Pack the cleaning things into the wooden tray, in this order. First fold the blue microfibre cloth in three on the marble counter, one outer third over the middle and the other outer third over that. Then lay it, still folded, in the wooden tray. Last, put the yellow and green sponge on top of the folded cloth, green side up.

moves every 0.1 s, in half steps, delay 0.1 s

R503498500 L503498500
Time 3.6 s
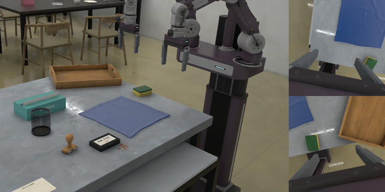C522 R490642763500600500425500566110e542538765 L547635675500600500425500566110e605544692

R503502500 L503502500
R503512500e500514500 L503514500e500514500
R503528500e501530501 L503528500e500530500
R503542500e500542500 L503542500e500542500
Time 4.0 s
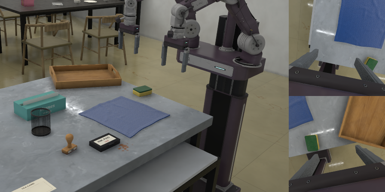C522 R490646763500600500425500566110e542541765 L547638675500600500425500566110e604548692

R503550500e496546499 L503550500e497544500
R503550500e496544499 L503552500e497544500
R503540500e500542500 L503542500e500542500
R503538500e500542500 L503540500e500542500
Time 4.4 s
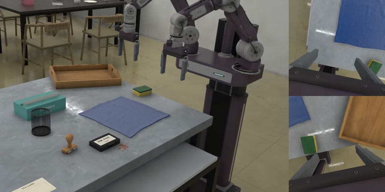C522 R490655763500600500425500566110e541549765 L547647675500600500425500566110e604555692

R503540500e500542500 L503540500e500542500
R503540500e500542500 L503540500e500542500
R503540500e500542500 L503538500e501542501
R503538500e501542501 L503538500e501542501
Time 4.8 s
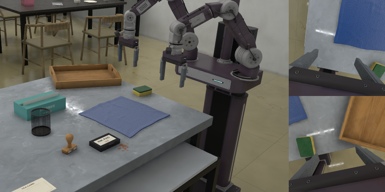C522 R490664763500600500425500566110e541557765 L547656675500600500425500566110e604563692

R503538500e500542500 L503540500e500542500
R503536500e501542501 L503538500e500542500
R503530500e506540500 L503530500e504540501
R503516500e506528500 L503516500e504528501
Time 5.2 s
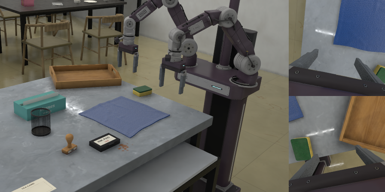C522 R490672763500600500425500566110e542566765 L547665675500600500425500566110e604572692

hold
hold
hold
hold
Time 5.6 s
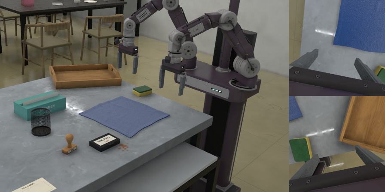C522 R490673763500600500425500566110e543570765 L547666675500600500425500566110e605576692

hold
R489500471496500504495 L532496486500498500500
R472502439490498507487 L563494468500494500500
R461504409488498510500 L592490451500490500500
R452504393485498513483 L608490442500490500500
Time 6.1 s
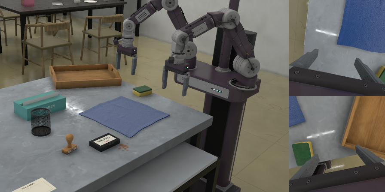C522 R487674757498600497425500566106e541570763 L553665672500600500424500565110e609573692

R446506384484498515500 L618488438500488500500
R445506383481498515492 L621488438499488499500
R446504382481496515500 L621488438500488497500
R445504380481496515492 L620488439500488497500
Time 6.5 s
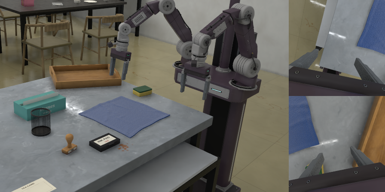C522 R476676734489599487424501565081e535575757 L576663659498600500419498558110e624567691

R445504380482498516500 L617488439498488496500
R443504382482498516491 L610490444498490496500
R443502382481498515500 L592490454498492496500
R443502382479498516492 L570492466497494497500
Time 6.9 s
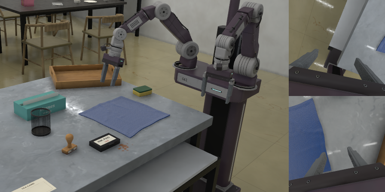C522 R463677706479594474422500563064e527584745 L602661646499600501414498551110e636564692

R445504383479496516500 L539496482
R445504383479496516492
R445502383481498515500 L503498500500500497500
R445500383481498515493 L503498500
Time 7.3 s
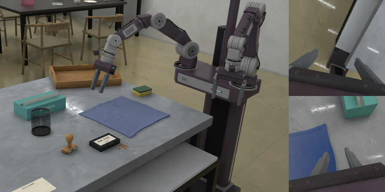C522 R452678685472589463421501561048e523593738 L609660642499600500413499549110e637564692

R448500386482498516500
R451500394482498516495
R460500411479498519500
R468500432478498521500
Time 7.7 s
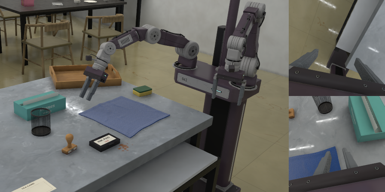C522 R441679661465581453420500560036e517612728 L609660642500600500413500549110e637564692

R480496462485500516500
R492496488493500507500
hold
hold
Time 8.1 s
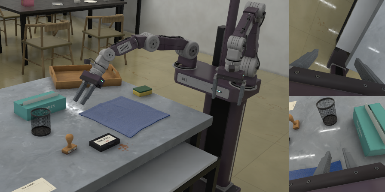C522 R437679652458573446420498560036e517618726 L609660642500600500413500549110e637564692

hold
hold
hold
R504496501
L503498503
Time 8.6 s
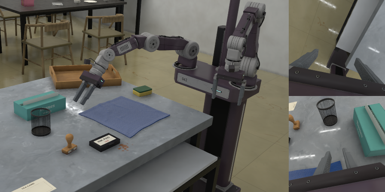C522 R437679652458572445420498560036e517618726 L609660642500600500413500549110e637564692

hold
hold
hold
R508530515498492493500
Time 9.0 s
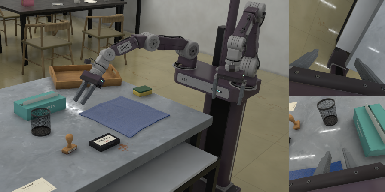C522 R437679652458572445420498560036e517618726 L609660642500600500413500549110e637564692

R512560528497486486500
R508562524498490487500
R505544510
R503526503499498499500
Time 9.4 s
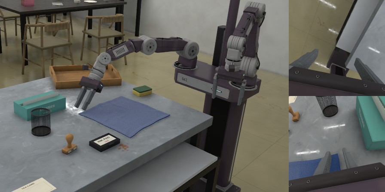C522 R438690656467574442416505554036e514624728 L609660642500600500413500549110e637564692

R503514500
R504506501
hold
R501498501
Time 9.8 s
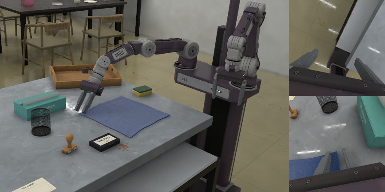C522 R439693656467574441416505554036e513627729 L609660642500600500413500549110e637564692

hold
hold
hold
R500500497497500503500
R497502494495500506500
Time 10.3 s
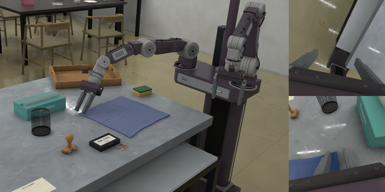C522 R439693656467574441416505554036e513627729 L609660642500600500413500549110e637564692

hold
R500500500
hold
hold
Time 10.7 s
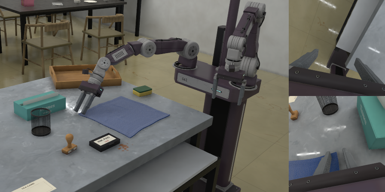C522 R438694655465572440416504554036e513627729 L609660642500600500413500549110e637564692

hold
R499502499499500504500
R497504497496500507500
R497504497
R500506500
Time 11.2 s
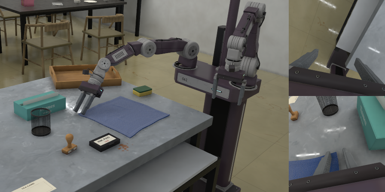C522 R437694654464570439416503554036e513627729 L609660642500600500413500549110e637564692

hold
hold
R497508497497500503500
R496512496496500504500
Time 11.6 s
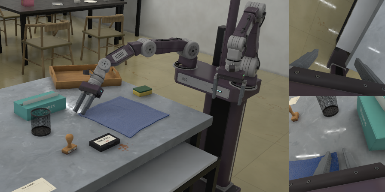C522 R437694654463569438416503554036e513627729 L609660642500600500413500549110e637564692

R497512497499500504500
hold
hold
R500508500
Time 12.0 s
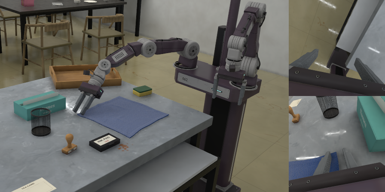C522 R437694653462567436415502553036e513627729 L609660642500600500413500549110e637564692

R501504499501502501487
R506504497
R510504495501500499474
R514504494504500496500
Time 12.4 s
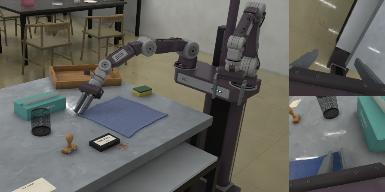C522 R437694653461567437416502554012e514626728 L609660642500600500413500549110e637564692

R514504494505500494495
R514504494504500496495
R511504497
R510504498
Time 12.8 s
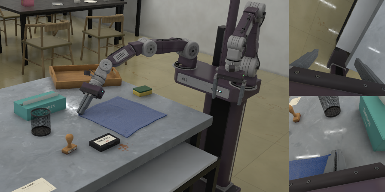C522 R439694651463569438416503554004e514626727 L609660642500600500413500549110e637564692

hold
hold
hold
R510474498504502501500
R520446496507504501500
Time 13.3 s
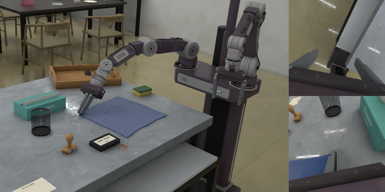C522 R439694651463569438416503554004e515625727 L609660642500600500413500549110e637564692

R532432492507504504500
R548438490507504504500
R563446488507504504500
R575454487509504503500
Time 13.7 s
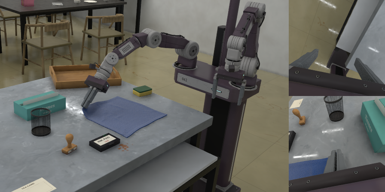C522 R445682649460571442418499557004e520611725 L609660642500600500413500549110e637564692

R581466483509506503500
R583478476509506503500
R578492463506504503500
R569502452506504503500
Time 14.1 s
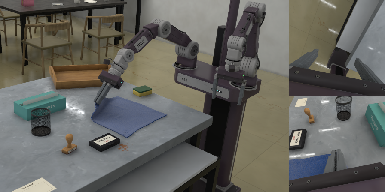C522 R463675644455573448420493560004e534596721 L609660642500600500413500549110e637564692

R555514441507506504500
R539526435507506504500
R525538435507506504500
R518546443506504503500
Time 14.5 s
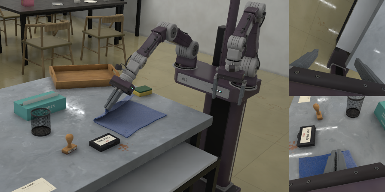C522 R473678633452574453422489562004e538602714 L609660642500600500413500549110e637564692

R511552459506504503500
R508554474504504504500
R502534489
R501512496
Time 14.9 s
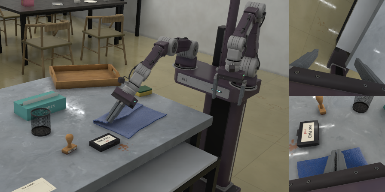C522 R476690623449576459425484564004e540620705 L609660642500600500413500549110e637564692

R501498501500500500500
hold
hold
hold
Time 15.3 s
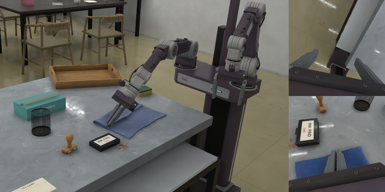C522 R476691623449576459425484564004e540621705 L609660642500600500413500549110e637564692

hold
hold
R499498504
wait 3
R504498498
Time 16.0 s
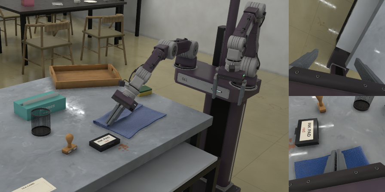C522 R475691623449576459425484564004e540621705 L609660642500600500413500549110e637564692

R508498497500500500533
hold
R503498500
hold
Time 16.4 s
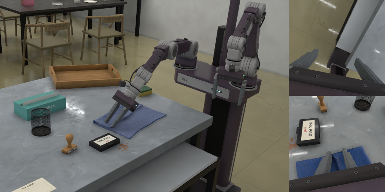C522 R476691622449576459425484564037e540621704 L609660642500600500413500549110e637564692

R501494501
R506470500
R513444504
R531436534507500493500
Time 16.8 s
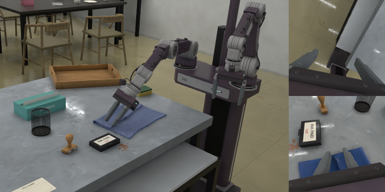C522 R477687622449575459425484564037e541620704 L609660642500600500413500549110e637564692

R548448572515500481500
R559472604522500474500
R562496621524498471500
R563508627526498469500
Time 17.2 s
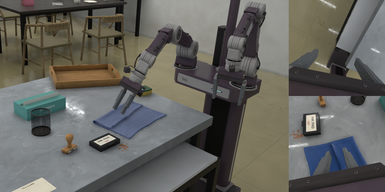C522 R489679641461587469422487561037e544596714 L609660642500600500413500549110e637564692

R564510628527498468500
R565510626527498468500
R565508626527498468500
R564506622526500469500
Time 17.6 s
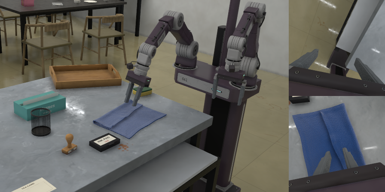C522 R502681666481597485419493558037e545584724 L609660642500600500413500549110e637564692

R559506615524500471500
R550506596520498475500
R537504572518498481500
R520500540511500488500
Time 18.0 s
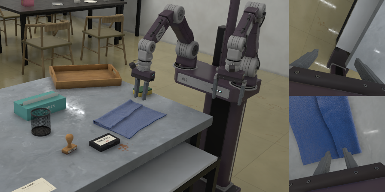C522 R511682684496600497418499557037e546580729 L609660642500600500413500549110e637564692

R508500515
hold
hold
hold
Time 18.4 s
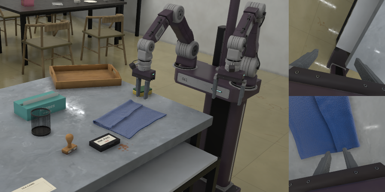C522 R513682688500600500418500557037e546579730 L609660642500600500413500549110e637564692

R507528501497500497500
R510556501497500494500
R509558503
R504542501499500499500
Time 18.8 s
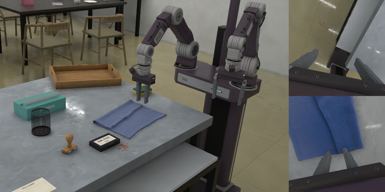C522 R514690688502600499418502557037e544582728 L609660642500600500413500549110e637564692

R501526501
R500516503
hold
R500502503500500500487
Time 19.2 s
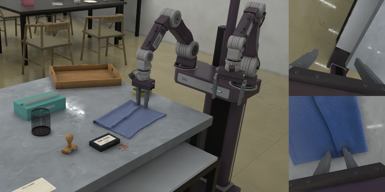C522 R514695688502600499418503557036e542584726 L609660642500600500413500549110e637564692

R497502506
R492502509500500500475
R490502510
R490502510500500500495
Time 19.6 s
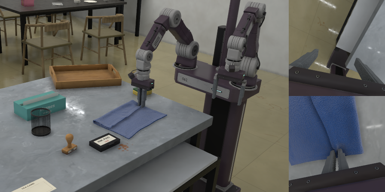C522 R513695688502600499418503557010e541585726 L609660642500600500413500549110e637564692

R490502510500500500495
R492502509
R495502506
hold
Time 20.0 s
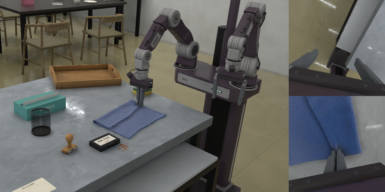C522 R511695690502600498418503557004e540585727 L609660642500600500413500549110e637564692

R499502504500500500490
hold
hold
R510482495509500511500
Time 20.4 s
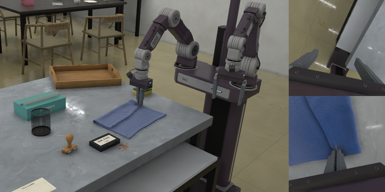C522 R511695690502600498418503557003e540584727 L609660642500600500413500549110e637564692

R519466488516500523500
R532466478519500529500
R541480473519500529500
R539504476521500528500
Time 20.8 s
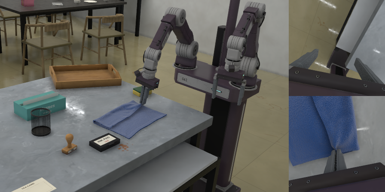C522 R515690686486599509419484556003e548582724 L609660642500600500413500549110e637564692

R528520482519500526500
R514516491511500518500
hold
hold
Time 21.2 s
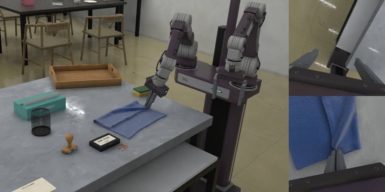C522 R520692683471594520423465553003e556587716 L609660642500600500413500549110e637564692

hold
hold
R500500500500500500533
hold
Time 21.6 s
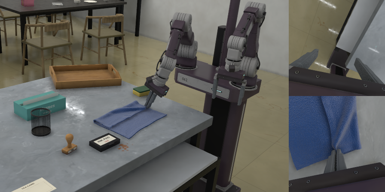C522 R520692683471594519423466553003e556587716 L609660642500600500413500549110e637564692

hold
hold
R502494504
R506474500
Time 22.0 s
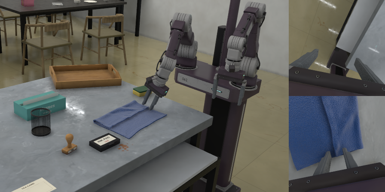C522 R520692683471594519423465553036e556587715 L609660642500600500413500549110e637564692

R514454494500500497500
R537448477494500489500
R561458461487500479500
R579476448481500471500
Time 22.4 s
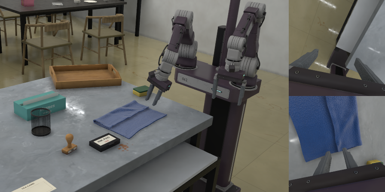C522 R526684679476596516421471554036e558584718 L609660642500600500413500549110e637564692

R584490445478500468500
R572498452481498471500
R552500464484498477500
R528500482
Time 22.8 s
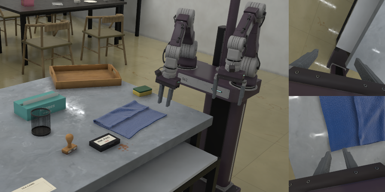C522 R541682669496600503417495556036e560582720 L609660642500600500413500549110e637564692

R510500495
hold
R501498501499500499500
hold
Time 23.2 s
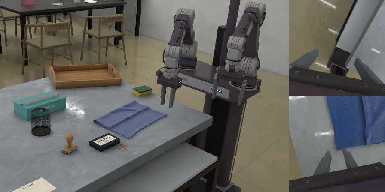C522 R543682667499600501417499556036e560582720 L609660642500600500413500549110e637564692

hold
R501532501503506506500
R501562499506508508500
R503564497504506507500
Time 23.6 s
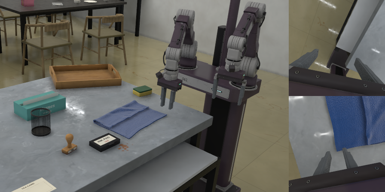C522 R544686667497600502419497558036e560583718 L609660642500600500413500549110e637564692

R501544499
R500526503
R502516504
R500506503
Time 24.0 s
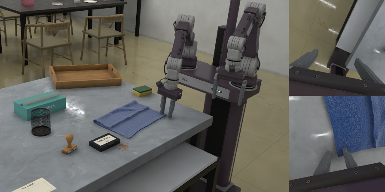C522 R544695666495600503420494559036e560588713 L609660642500600500413500549110e637564692

R500502503500500500487
R495500506
R492500509500500500474
R489500512
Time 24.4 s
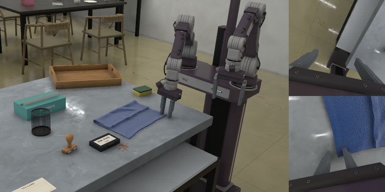C522 R543696667495600504420494559019e560589713 L609660642500600500413500549110e637564692

R489500512500500500495
R488502510500500500495
R489504509
hold
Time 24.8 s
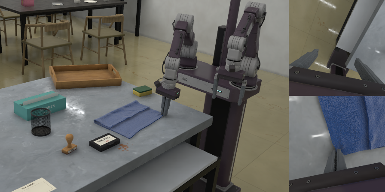C522 R541696669495600503420494559003e558588714 L609660642500600500413500549110e637564692

hold
hold
R492472506497500494500
R483444509493500490500
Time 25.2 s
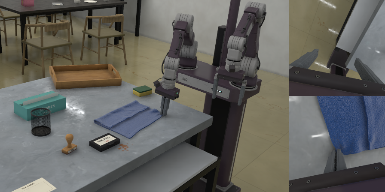C522 R540694669496600503420496559003e558587715 L609660642500600500413500549110e637564692

R466432513491498489500
R452438516492498488500
R437446515492500488500 L500498503
R424456517494500489500
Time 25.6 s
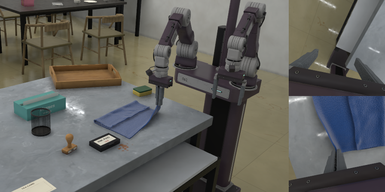C522 R533682671504600497419505559003e554582722 L609660642500600500413500549110e637564692

R416466523494498489500
R413476529493498490500
R418490538493500490500
R428502551493500490500
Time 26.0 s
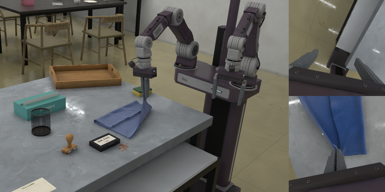C522 R515676676512599492419515557003e544582727 L609660642500600500413500549110e637564692

R441514563491500489500
R456524571493498490500
R467536571493498490500
R478544562493500490500
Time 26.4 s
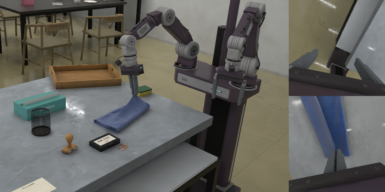C522 R503680689521597486421525555003e534584733 L609660642500600500413500549110e637564692

R487552546493500490500
R494554530494500492500
R496534516497500494500
R502512507
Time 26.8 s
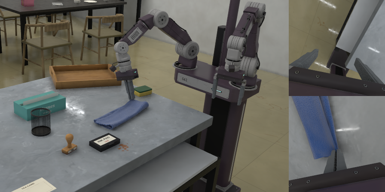C522 R500691697528594481423534554003e527589737 L609660642500600500413500549110e637564692

hold
hold
hold
hold
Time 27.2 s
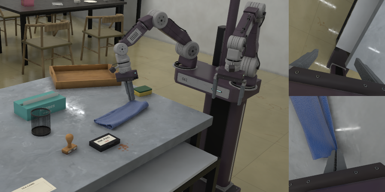C522 R501691698528594481423534554003e526590738 L609660642500600500413500549110e637564692

R500498500
hold
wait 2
R503498500500500500533
hold
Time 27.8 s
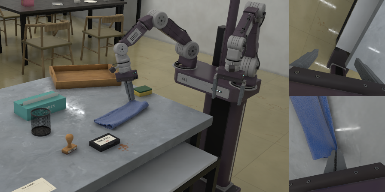C522 R500691698528594481423534554003e526590737 L609660642500600500413500549110e637564692

hold
hold
hold
hold
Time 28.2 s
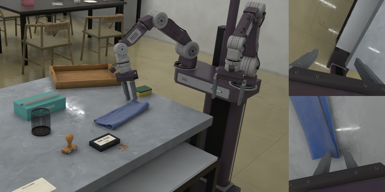C522 R500691697528594481423534554036e526590737 L609660642500600500413500549110e637564692

R497484503
R495460506
R496450502499486504503
R504458493497464509500
R511472485498444511505
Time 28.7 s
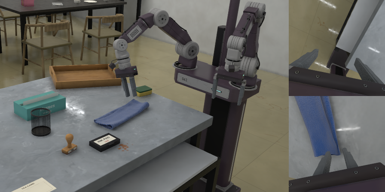C522 R499685698527594482421533551036e527587739 L609660642500600500413500549110e637564692

R511484485496432516500
R509492487496426519504
R512492487496426519500
R512492484496426519503
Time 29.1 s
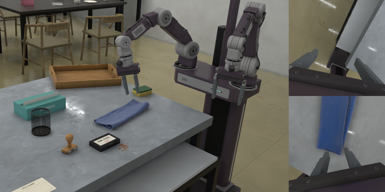C522 R501681695523597491403524509045e531586735 L609660642500600500413500549110e637564692

R514492483496424519500
R513494480496424519503
R512494478496426519500
R512494478496426519503
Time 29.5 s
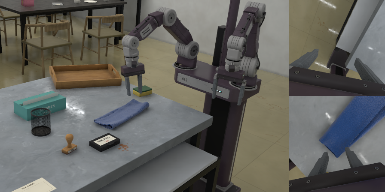C522 R504680691513599499411511455051e537584731 L609660642500600500413500549110e637564692

R513494480498426517500
R511492483496442513500
R505496491497470506500
hold
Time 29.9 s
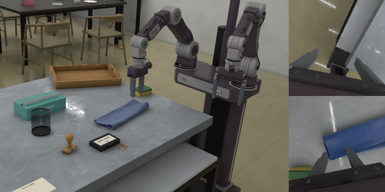C522 R506679686501600500444501417054e542582729 L609660642500600500413500549110e637564692

hold
hold
R510538501500504500500
R517572502500506500500
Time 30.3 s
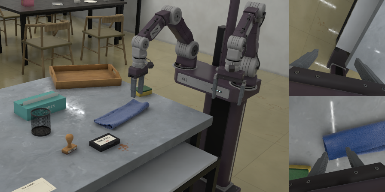C522 R506679686500600500447500415054e542582729 L609660642500600500413500549110e637564692

R514572502
R506548500499502501500
R501530501
R500518503
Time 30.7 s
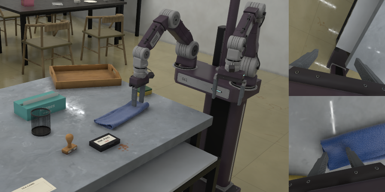C522 R508693686500600500444500417054e540587725 L609660642500600500413500549110e637564692

R500510503
hold
hold
R500504503500500500490
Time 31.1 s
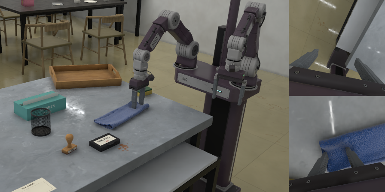C522 R508694686500600499444499417054e540587725 L609660642500600500413500549110e637564692

R500504503500500500490
R501504501501500499490
R501504501501500499495
hold
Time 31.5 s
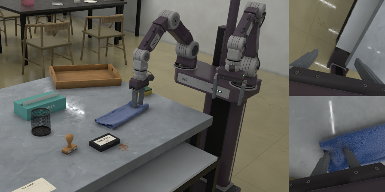C522 R508694686500600500444500417045e540587725 L609660642500600500413500549110e637564692

hold
hold
hold
R502504504500500500490
R502504504500500500490
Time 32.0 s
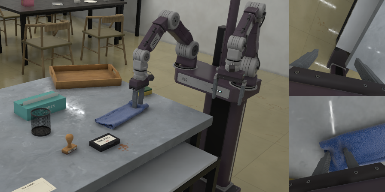C522 R508694685500600500444500417031e540587725 L609660642500600500413500549110e637564692

R500504503500500500495
hold
hold
hold
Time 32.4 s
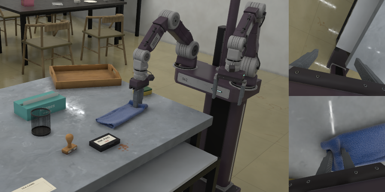C522 R508694686500600499444499417027e540587725 L609660642500600500413500549110e637564692

R501504501501500499490
R501504501501500499490
R500504503500500500491
hold
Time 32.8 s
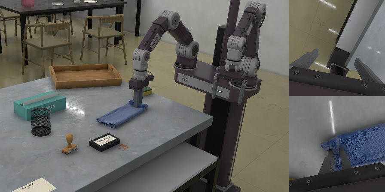C522 R508694686500600500444500417020e540587725 L609660642500600500413500549110e637564692

hold
hold
R503504503501500499491
hold
R501504501500500500492
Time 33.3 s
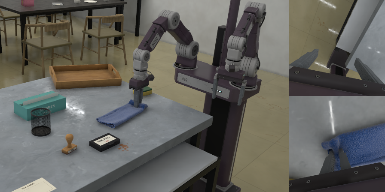C522 R508694686500600500444500417016e540587725 L609660642500600500413500549110e637564692

R500504503500500500492
R502504504500500500492
hold
hold
hold
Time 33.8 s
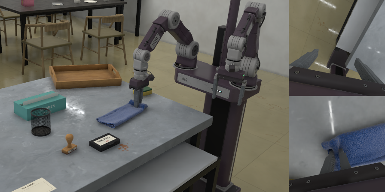C522 R508694686499600499444499417016e540587725 L609660642500600500413500549110e637564692

R501504501501500499493
R501504501501500499493
R503506503501500499494
hold
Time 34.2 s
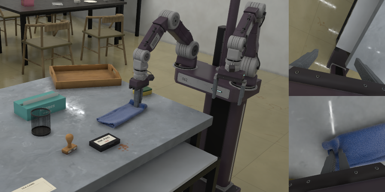C522 R508694686500600499444499417013e540587725 L609660642500600500413500549110e637564692

hold
R499476499
R496444493
R492410488
R490390485
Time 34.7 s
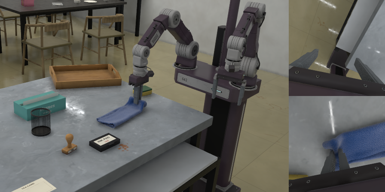C522 R507687684500600500444500417012e541585726 L609660642500600500413500549110e637564692

R487380479497500503500
R482380475493500504500
R481380471492502506500
R478380471492502506500
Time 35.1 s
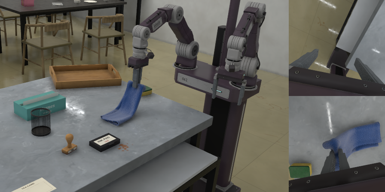C522 R504662679497600496444496418012e544580730 L609660642500600500413500549110e637564692

R474380473490502507500
R467384480490504507500
R449390493486508512500
R430400508484512518500
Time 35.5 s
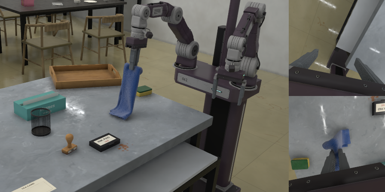C522 R497638674492599490442487420012e543581729 L609660642500600500413500549110e637564692

R412412524480516522500
R402426537477518525500
R396438548477520528500
R394446555480520528500
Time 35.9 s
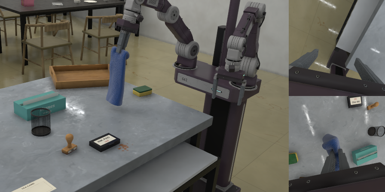C522 R479621680476594478437467430012e539581733 L609660642500600500413500549110e637564692

R393456562482520525500
R395468569487520523500
R398480577491520522500
R401488583494522521500
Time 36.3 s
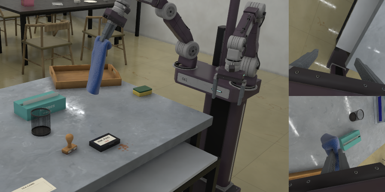C522 R457614693458587472435450443012e536578742 L609660642500600500413500549110e637564692

R403492587495522520500
R406494590495520520500
R410496594496520519500
R416498599499520518500
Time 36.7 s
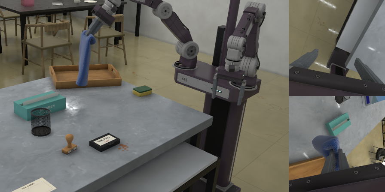C522 R437613710444579476434440454012e532579748 L609660642500600500413500549110e637564692

R422498605501518520500
R429496609502516518500
R435496611505516518500
R436496613505516518500
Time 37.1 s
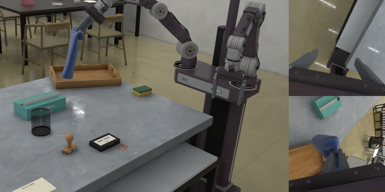C522 R421613732433573484437433461012e527581755 L609660642500600500413500549110e637564692

R439498610505516518500
R443498605505514518500
R454496588503512517500
R467496565503510511500
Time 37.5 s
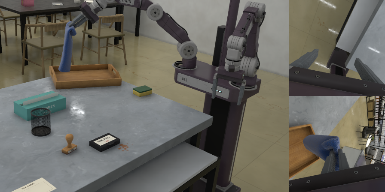C522 R409613754424565493441427465012e523584762 L609660642500600500413500549110e637564692

R483496536502506507500
hold
hold
hold
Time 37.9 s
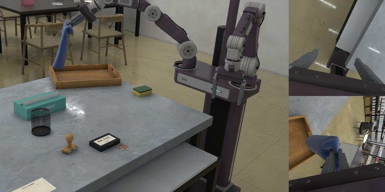C522 R405613760422562496443425466012e520586765 L609660642500600500413500549110e637564692

hold
hold
hold
R503496500
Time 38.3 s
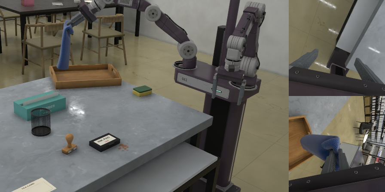C522 R405613760422562496443425466012e520586765 L609660642500600500413500549110e637564692

R504494498500500503500
hold
hold
hold
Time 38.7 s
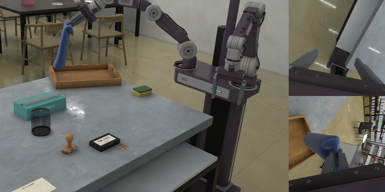C522 R405613760421561496443425466012e521586765 L609660642500600500413500549110e637564692

R501498501
hold
hold
hold
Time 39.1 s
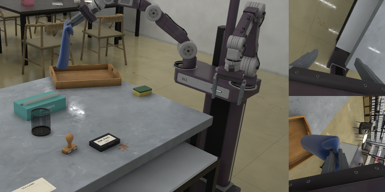C522 R405613760421561496443425466012e521586765 L609660642500600500413500549110e637564692

R503524500500500494500
R504554501500500489500
R509576505501502484500
R517586511501502479500
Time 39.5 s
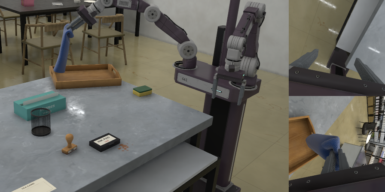C522 R405621760425566496439428466012e520587765 L609660642500600500413500549110e637564692

R533586517502500472500
R549584527502500466500
R561576535502500463500
R566572537503502462500
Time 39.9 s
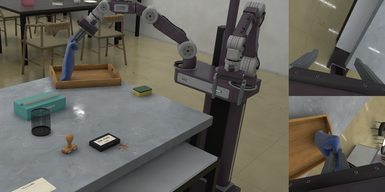C522 R412639764440580497426443465012e517590766 L609660642500600500413500549110e637564692

R568570539504502463500
R568568539504502463500
R568568539504500463500
R568568539504500463500
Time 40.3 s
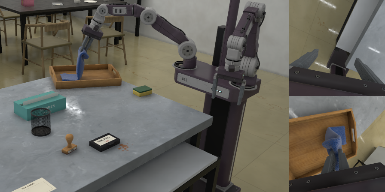C522 R427656773465594500412467465012e515594770 L609660642500600500413500549110e637564692

R566564537502500469500
R561562535501500476500
R559560533501500479500
R558560532499500480500
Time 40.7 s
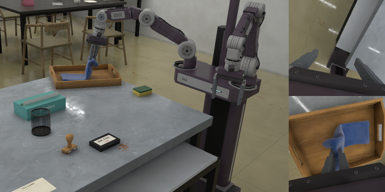C522 R438669780481598501408483465011e514595773 L609660642500600500413500549110e637564692

R556560533499500480500
R553558531499500480500
R548552528499500483500
R538542521501500487500
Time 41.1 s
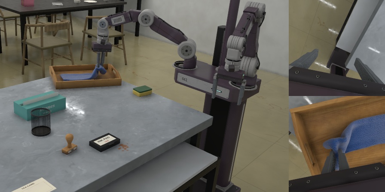C522 R450683787496600499407496464011e513598777 L609660642500600500413500549110e637564692

R520534511
R506530500
R496528496
R493526496501500499510
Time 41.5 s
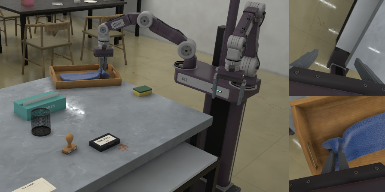C522 R452689789499600500407499465011e512600778 L609660642500600500413500549110e637564692

R503516500
R516506504500500500530
R523504508
R523502508500500500517
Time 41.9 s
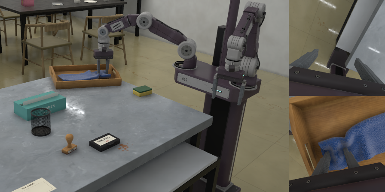C522 R453692789500600500407500464041e511601778 L609660642500600500413500549110e637564692

R519502506
hold
R507500501
hold
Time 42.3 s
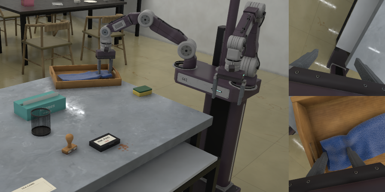C522 R455692790499600500407499465058e513598779 L609660642500600500413500549110e637564692

hold
hold
R503474500
R501444499
R503410494
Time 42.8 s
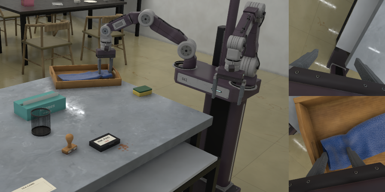C522 R455689790500600500406500465058e514597779 L609660642500600500413500549110e637564692

R511396488499504499508
R538410467497520500500
R569438444497536500516
R588466426496544499500
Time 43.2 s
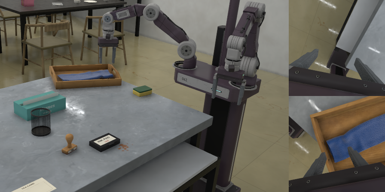C522 R460670786499600499404499473074e520588776 L609660642500600500413500549110e637564692

R596484420494548500509
R598492422494550500500
R598494422493550499506
R598498419494550497500
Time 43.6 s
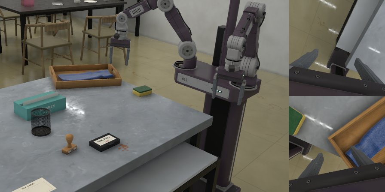C522 R482667767497600496401497512089e541570768 L609660642500600500413500549110e637564692

R595506416494552497500
R590514415493554499500
R588522415493556499500
R582524418493554499500
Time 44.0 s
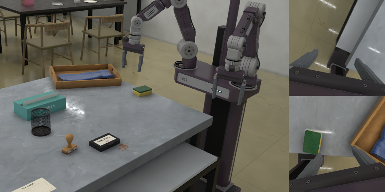C522 R498669752494600495411497545089e552566764 L609660642500600500413500549110e637564692

R574524424493550499500
R560520438494540500500
R544514456496528499500
R523508475496516499500
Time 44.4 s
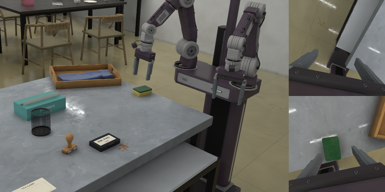C522 R512674738492599495430498571089e561564761 L609660642500600500413500549110e637564692

hold
hold
hold
hold
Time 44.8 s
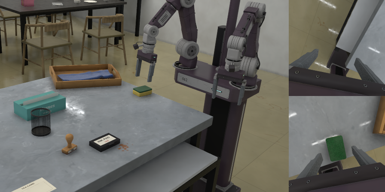C522 R514674736492599493433499574089e562564761 L609660642500600500413500549110e637564692

hold
R500500500
hold
R500500500
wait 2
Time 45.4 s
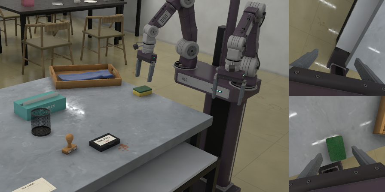C522 R513675736492599493433500574089e561564760 L609660642500600500413500549110e637564692

R501540496500502500500
R503578494500504500500
R501580496500504500500
R499558499
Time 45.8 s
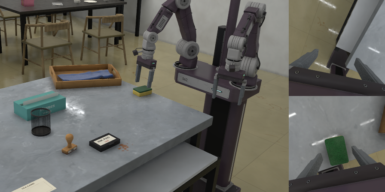C522 R514685735492600494434500575089e555566757 L609660642500600500413500549110e637564692

R500544500
R503536503
R504522501
hold
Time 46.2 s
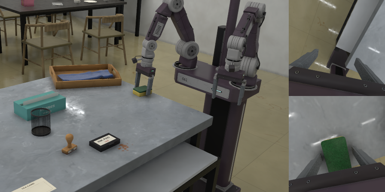C522 R514694735492600494435500576089e546570753 L609660642500600500413500549110e637564692

hold
R500498500
R500498500500500500460
R501500501500500500460
R501500501500500500466
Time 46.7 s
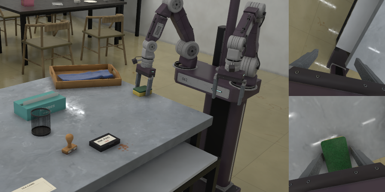C522 R514695735492599494435500576066e545570752 L609660642500600500413500549110e637564692

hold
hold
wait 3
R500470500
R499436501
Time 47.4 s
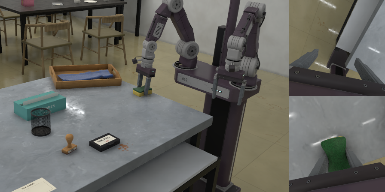C522 R514695735492599494435500576050e545570752 L609660642500600500413500549110e637564692

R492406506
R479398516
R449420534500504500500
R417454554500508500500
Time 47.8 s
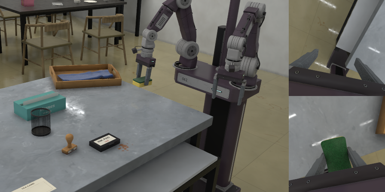C522 R512678736492599493435500576062e558565759 L609660642500600500413500549110e637564692

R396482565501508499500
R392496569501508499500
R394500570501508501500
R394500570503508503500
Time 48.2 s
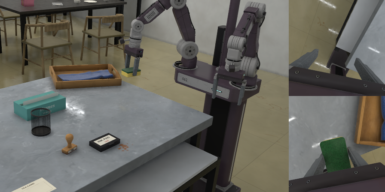C522 R492672748493599493439501579065e549567762 L609660642500600500413500549110e637564692

R394500570503508503500
R395500572501508501500
R395502572500508503500
R395502572502508504500
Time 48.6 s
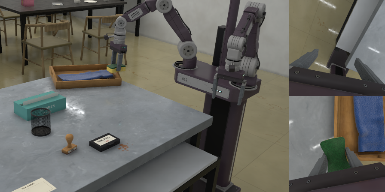C522 R470672762493600494443501582050e532576767 L609660642500600500413500549110e637564692

R396504570502510504500
R402508567502510504500
R418522555
R438538543503504503500
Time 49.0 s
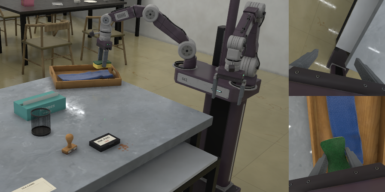C522 R449673777492600494448501586050e517592773 L609660642500600500413500549110e637564692

R460550525
R479556511
R490554505
R496548502
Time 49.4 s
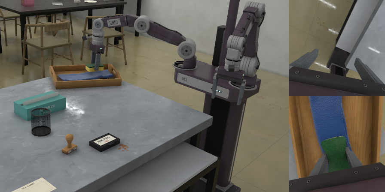C522 R440683783492600495450500587050e508607776 L609660642500600500413500549110e637564692

R497530500
R499512501499500501534
R501502501
hold
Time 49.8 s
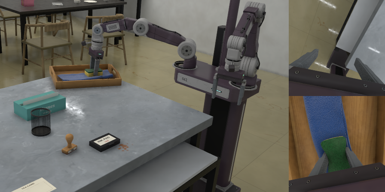C522 R439689783491599495450500587061e507611777 L609660642500600500413500549110e637564692

hold
hold
hold
hold
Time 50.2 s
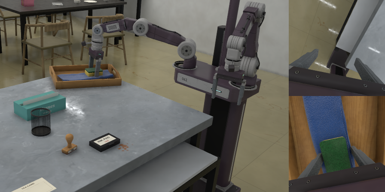C522 R439690783491599495450500587084e507610777 L609660642500600500413500549110e637564692

hold
R503496500
hold
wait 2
R507470498
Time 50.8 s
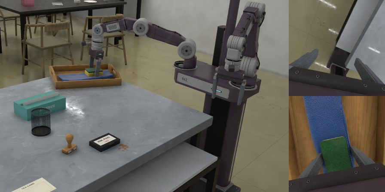C522 R439689783491599495450500587084e507610777 L609660642500600500413500549110e637564692

R515442498
R531414496
R549402494
R570404492501500499500
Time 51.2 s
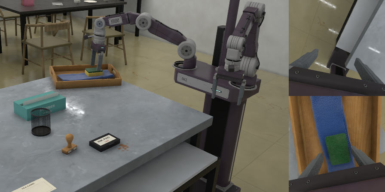C522 R443677782491599495450500587084e510602776 L609660642500600500413500549110e637564692

R590414491501500496500
R603426489503500494500
R609434489503500494500
R606440486503500491500
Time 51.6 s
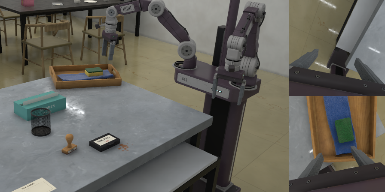C522 R461660780492600496450499587084e526581774 L609660642500600500413500549110e637564692

R599444488
R579456492501500493500
R558468497
R532482497501500496500
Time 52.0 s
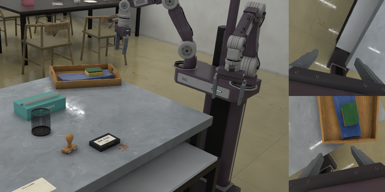C522 R479650778495600498450499587084e543569771 L609660642500600500413500549110e637564692

hold
hold
hold
hold
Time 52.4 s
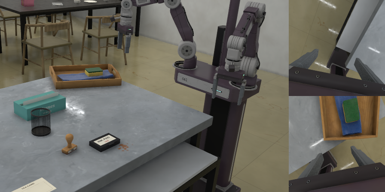C522 R482648778496600498450500587084e546568771 L609660642500600500413500549110e637564692

hold
hold
hold
hold
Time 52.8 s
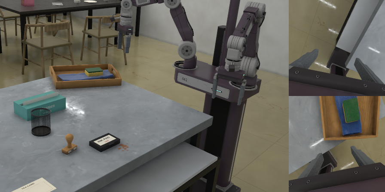C522 R482648778496600498450500587084e546568771 L609660642500600500413500549110e637564692

hold
hold
hold
hold
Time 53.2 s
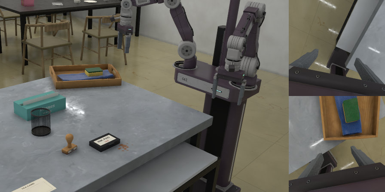C522 R482648778496600498450500587084e546568771 L609660642500600500413500549110e637564692

done
